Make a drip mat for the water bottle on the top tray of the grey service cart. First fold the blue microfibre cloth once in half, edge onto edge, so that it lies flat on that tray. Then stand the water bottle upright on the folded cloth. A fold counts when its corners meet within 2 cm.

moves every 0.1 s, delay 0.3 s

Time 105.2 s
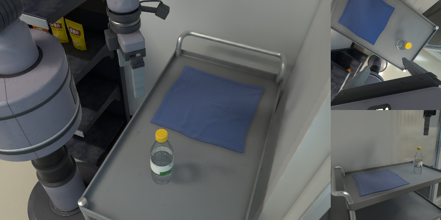C549 R479633392500600500538500407110e417521415

hold
R503503506500501500500
R507507516500504500492
R512513527500507500500
R516517536500509500472
R519519541500510500500
R520519543500510499475
R520520544501510499500
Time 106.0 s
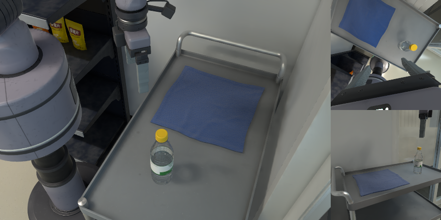C549 R482636399500600500532500405104e420521416

R520520544501510499476
R520520544501511499500
R520520545501511499492
R520520545502511499500
R521520544502510499500
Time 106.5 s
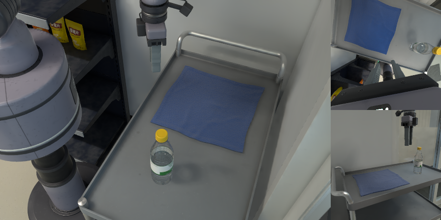C549 R493647421499600498514498401037e433527424

R521520544501510499500
R520520544501511498500
R520521544501511498500
R520521544501511499500
R520522544501510499500
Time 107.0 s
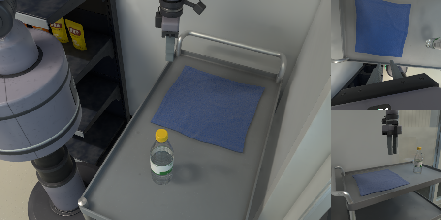C549 R504658445498600498493498400029e447537435

R520525542501510499500
R518529539501511499500
R517534536502511498500
R514539531502509498500
R511542524501507499500
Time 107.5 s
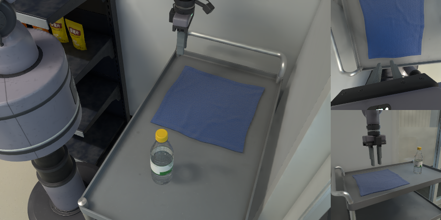C549 R516672470498600498471497404029e458552448

R508539515501505499500
R505532507
R502520503
R501508501
hold
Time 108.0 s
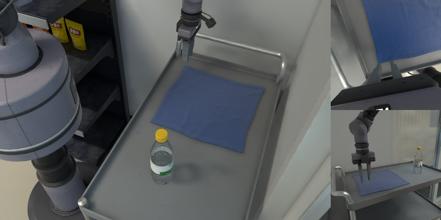C549 R522692483498600498458498409029e466572458

hold
R501501500
R502507503
R503514506500499500500
R503519507500498499500
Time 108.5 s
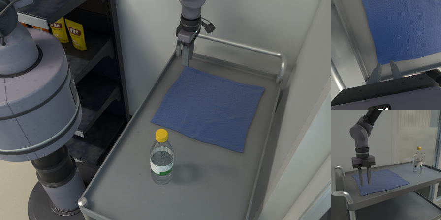C549 R522696484499600499458499409029e467576459

R503521508500498499500
R503519507
R502515506
R501508503
R501502501
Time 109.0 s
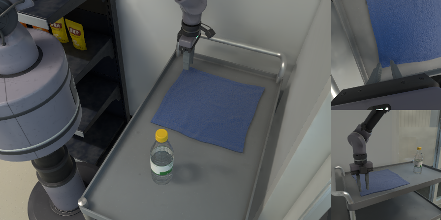C549 R523705487500600499461499408029e468584461

hold
hold
R500500500501499500500
R500502500
R500504500
R499506500
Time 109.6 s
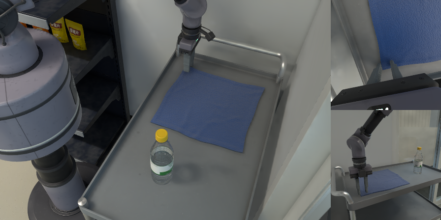C549 R524708488500600499461499408029e469588462

R499506500
R500506500
R500500500
hold
hold
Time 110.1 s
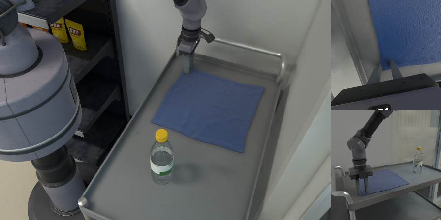C549 R524709488500600500461500408029e469589462

hold
hold
hold
hold
R500501500
R500502500500500500490
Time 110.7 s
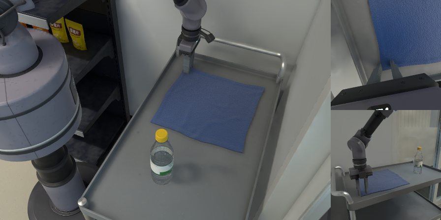C549 R524709488500600500461500408029e469589462

hold
hold
hold
R500502500
hold
R500502500500500500492
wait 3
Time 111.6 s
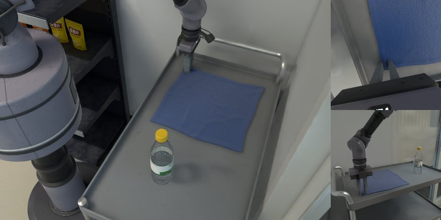C549 R524709488500600500461500408019e469589462

R500502500500500501495
hold
R500502500500500500500
hold
hold
R498491497
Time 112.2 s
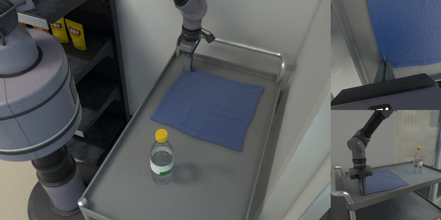C549 R524709488499600500461499408005e469590462

R496478493
R493469485
R490466477500501500500
R487468470
R484472466
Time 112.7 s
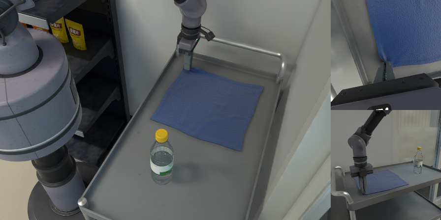C549 R523705487500600500461500408005e469584461

R483477463499501501500
R483480461
R483482460
R482484459499501501500
R483486458
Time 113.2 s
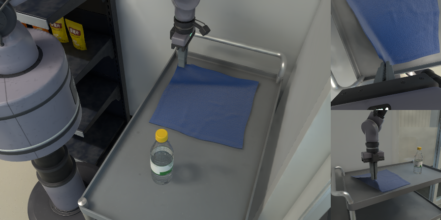C549 R516689471501600500460501408005e464563451

R484487459499501501500
R486490465
R488492473
R493496485
R498499494
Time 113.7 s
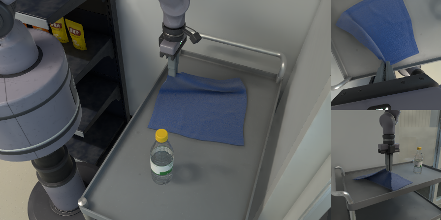C549 R506681449501600500459501409005e459549438

R500500499
hold
hold
hold
hold
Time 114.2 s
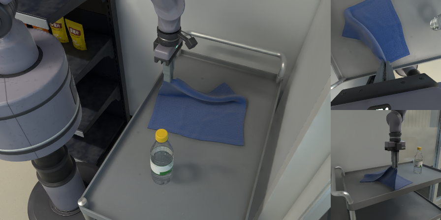C549 R503679441500600500459500409005e457546434

R499500498
R493501490500499500500
R487503481500497500500
R485513474500495500500
R485523472500495501500
R486530473500494501500
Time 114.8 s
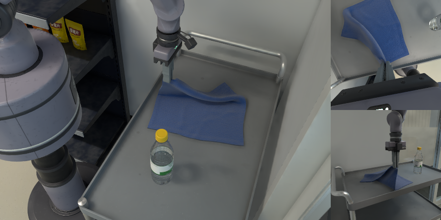C549 R502679439500600499459500409005e457546433

R487533474500494500500
R489535477500494499500
R491536480499494500500
R493532486499495500500
R495524493500497499524
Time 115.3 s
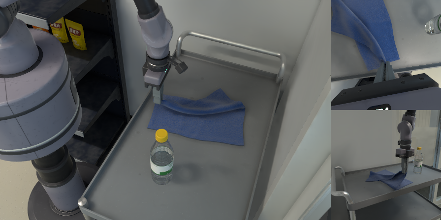C549 R494692425499600501469500405005e462551425

R498513497500498499500
hold
hold
R500500500
hold
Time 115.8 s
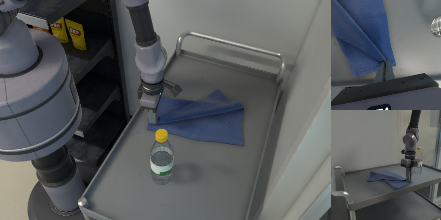C549 R491706419499600501476501403005e468562420

hold
hold
R502489501500500500496
R505478503
R512471508500495500500
R522470514500489500500
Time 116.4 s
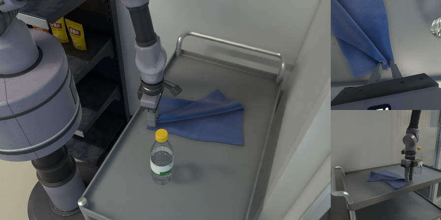C549 R491706419500600500476500403029e468562420

R531476519500486500500
R536484522500484499500
R539491524500483499500
R541496525500483499500
R541499525500483498500
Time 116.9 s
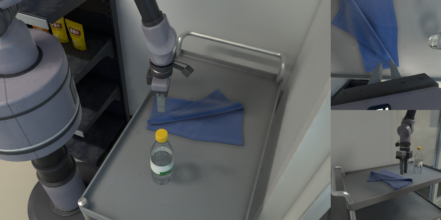C549 R500693424501600500490500401025e463553424

R541502525501483498500
R541503524501483498500
R541504524501483498500
R540506525500483498500
R540509525500483497500
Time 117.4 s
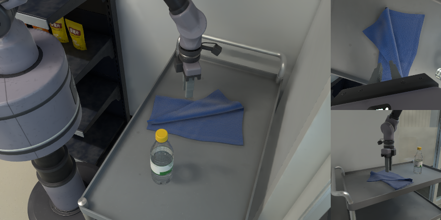C549 R522690437502600500522500402025e468562432

R538515523501486497500
R533521520501489498500
R523524513501493498500
R512522506
R505513502
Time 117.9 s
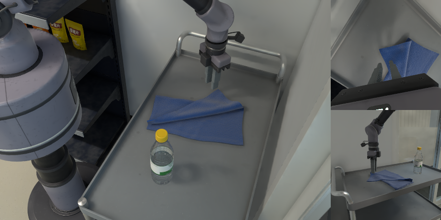C549 R543694451504600501550499414025e475582439

R502505501
hold
hold
R501508500500498500500
R501515501500497500500
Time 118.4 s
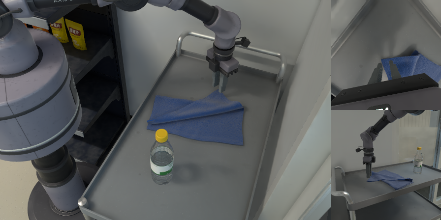C549 R550702454505600502556499417025e477597440

R501516501500498500500
R500513500
R500507500500499499500
hold
hold
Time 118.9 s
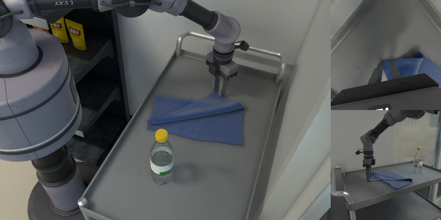C549 R550707455505600502558499419025e477602440

hold
R501501500
R500502500
R500502500
R500501500500500500493
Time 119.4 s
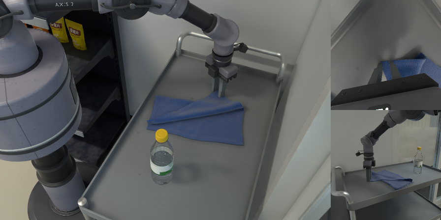C549 R550709455505600502559498419025e477603440

R500502500
R500502500500500501493
R500502500
hold
hold
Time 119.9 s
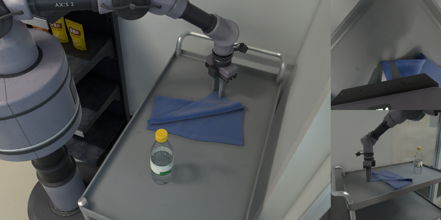C549 R550709455506600502559498419025e477604440

R500503500500500500492
hold
R499503500500500500496
hold
hold
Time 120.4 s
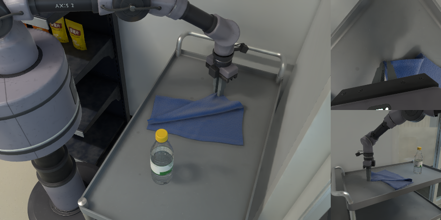C549 R550709455505600502559498419011e477605440

hold
hold
R500495498500504499500
R500485494500508499500
R501476490500511498500
R502470487499513498500
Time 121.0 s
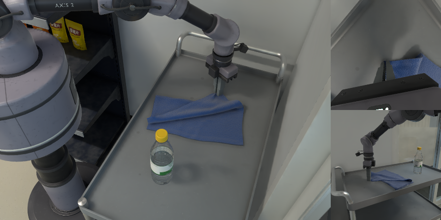C549 R550709455505600502558498419005e477604440

R502468485499514498500
R503469483499514498500
R503470481499514498500
R504473478499514498500
R504477474499514498500
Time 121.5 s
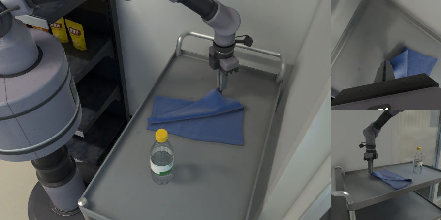C549 R551696449510600500540496409005e477588438

R504480472499515498500
R505485469499515498500
R505490468499514498500
R504495472499511498500
R503498479499509499500
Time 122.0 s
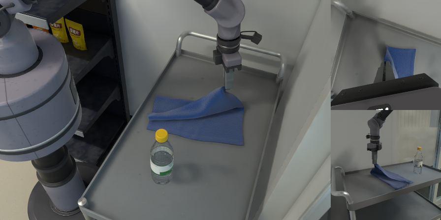C549 R553683436514599496514494401005e474576432

R501499488
hold
hold
R500500500
hold
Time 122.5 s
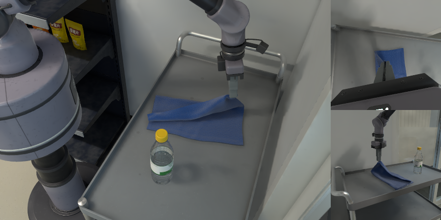C549 R555680423515599492495492400005e474575427

hold
hold
hold
hold
hold
hold
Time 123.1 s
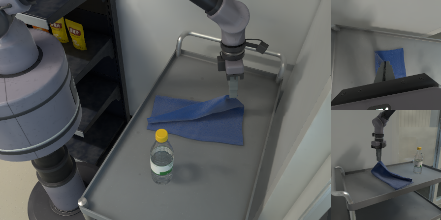C549 R555680423515598492495492400005e474575427

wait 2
R502506492500502499500
R504513483501503498500
R506519476502504498500
R508523471503505498500
R508526471503505498500
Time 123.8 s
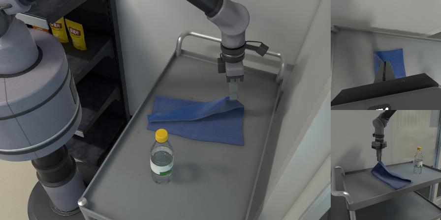C549 R555681421516598491494492401005e474575426

R507528472503505497500
R507531476503505497500
R506532480502505497500
R505528486501504498500
R503521491501503498525
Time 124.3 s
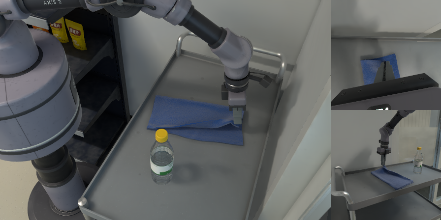C549 R559695406518598495484498401004e477587417

R502511496501502498500
hold
hold
hold
hold
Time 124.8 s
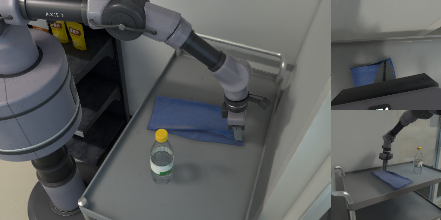C549 R561706401521598497479501402006e478599413

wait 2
R501491505
R501479511
R500467515
R498460517
R498462515
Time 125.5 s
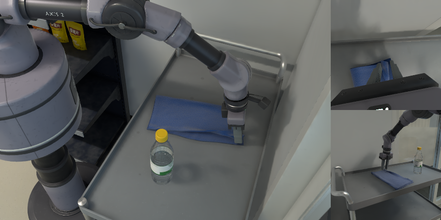C549 R561705402521598497479501402029e478598413

R498470512
R498483507
hold
hold
hold
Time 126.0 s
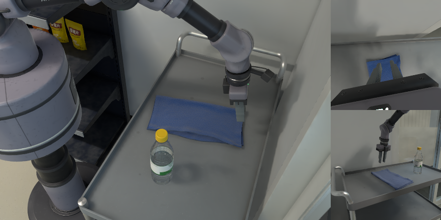C549 R560688409522598497479501402029e476581417

R500488500500500501500
R499476500500500502507
R497464499501500503500
R495456497501500503522
R489452493500500504500
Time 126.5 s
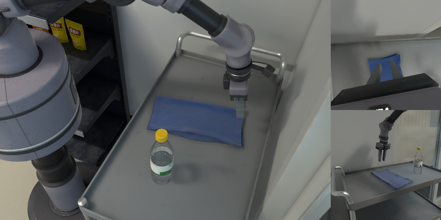C549 R560683410521598497479501402029e475579418

R483454488500500505514
R476460483501500505500
R469467479501500504506
R463475475500500504500
R459483472500500505500
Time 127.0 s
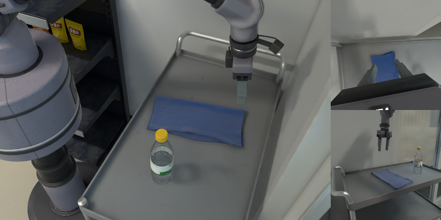C549 R555660407516599497479501402066e470566416

R458490470501500506500
R457495469501500505500
R456497470500500505500
R456497471500500505500
R457498470500500505500
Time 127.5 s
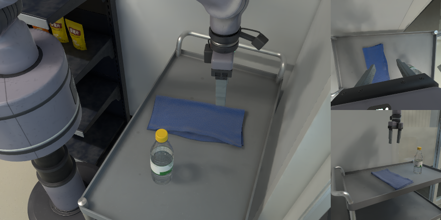C549 R536648394510600499479501402072e458548410

R457500469500500505500
R457501470500500505500
R460502472500500504500
R469506478
R479508485
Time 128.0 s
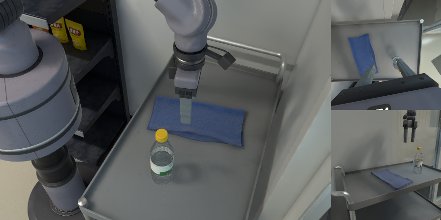C549 R513647377503600500479501402072e446538403

R489506492
hold
hold
hold
R498508499
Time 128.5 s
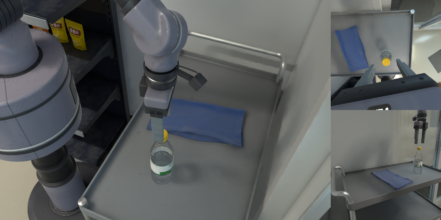C549 R498649367501600501479501402072e440536398

R496516499
R496521499
R497522499
R499520499
R500516500
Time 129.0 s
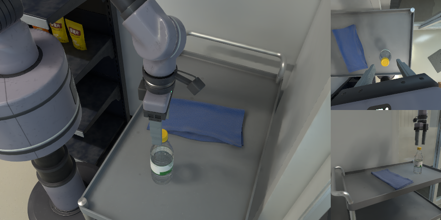C549 R497653367500600500479500402072e441537398

R500509500
R500503500
R499500500500500500500
R500500500500500500460
R500500500500500500460
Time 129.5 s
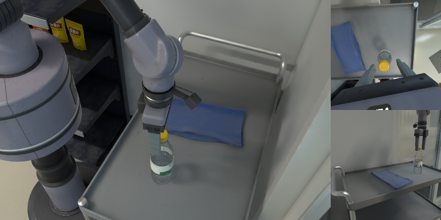C549 R497662367500600500479500402072e445540395

R500500500500500500460
R500499500500500500460
R500500500500500500462
R500500500
hold
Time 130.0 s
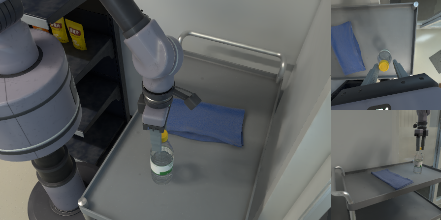C549 R496662367500600500479500402048e445540395

hold
hold
hold
R501490501
R502479505
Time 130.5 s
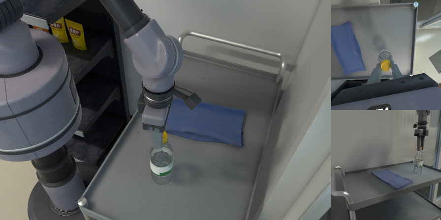C549 R496662367500600500479500402030e445540395

R508472514
R514471525
R521480536
R525491544
R527497547
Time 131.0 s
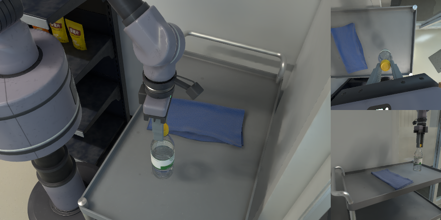C549 R498655370500600500479500402030e442537399

R527499548
R527499548
R527499548
R528500548
R527503546
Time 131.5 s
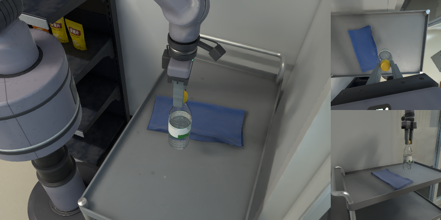C549 R511649392499600499479499402030e447537410

R522511539
R517519530
R510521517
R504518507
R501510501
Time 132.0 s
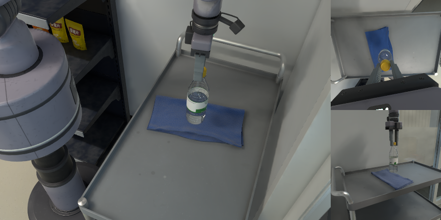C549 R525651417499600499479499402030e456544421

R500503500
hold
hold
hold
R500501500
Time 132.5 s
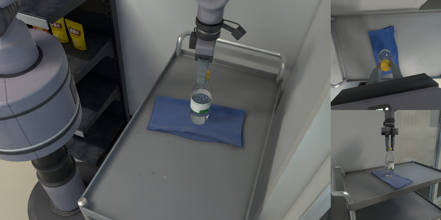C549 R528659421500600500479500402030e460549423

R500504500
R500505500
R500505500
R499506499
R500499500
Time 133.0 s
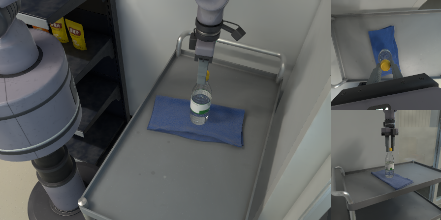C549 R528660421500600500479500402030e460549423

hold
hold
hold
hold
hold
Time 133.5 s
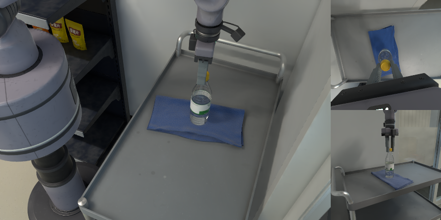C549 R528660421500600500479500402030e461550423

R500501500500500500540
R500501500500500500540
R500501500500500500540
R500500500500500500540
R500500500500500500540
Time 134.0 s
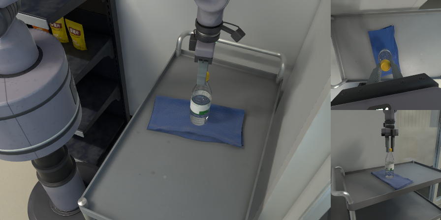C549 R528661421500600500479500402030e461550423

R500500500500500500525
hold
hold
R500499500
R500490500
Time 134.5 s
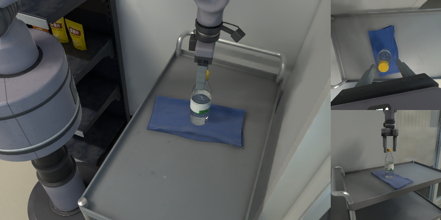C549 R528661421500600500479500402070e461550423

R500479500
R497467500
R494459500
R484460500
R474467500
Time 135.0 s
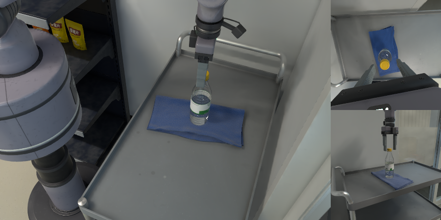C549 R528656421500600500479500402072e459548423

R473476500
R478485500
R488493500
hold
hold
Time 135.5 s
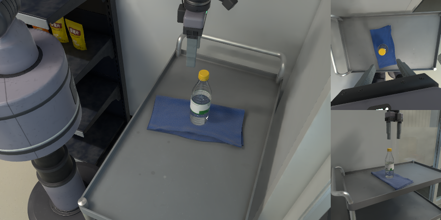C549 R518638422501600500479500402072e446535423

hold
hold
hold
hold
hold
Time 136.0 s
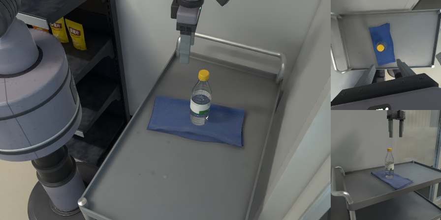C549 R515636422500600500479500402072e443533423

hold
hold
hold
hold
hold
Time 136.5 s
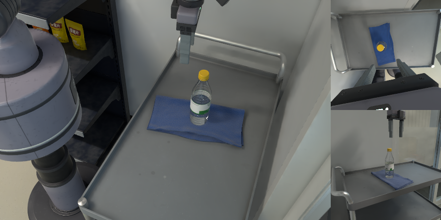C549 R515636422500600500479500402072e444533423

hold
hold
hold
hold
hold
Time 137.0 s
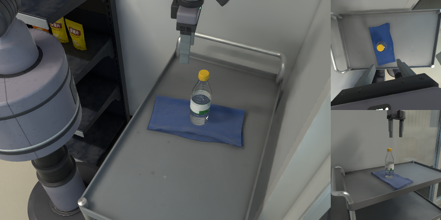C549 R515636422500600500479500402072e444533423

done
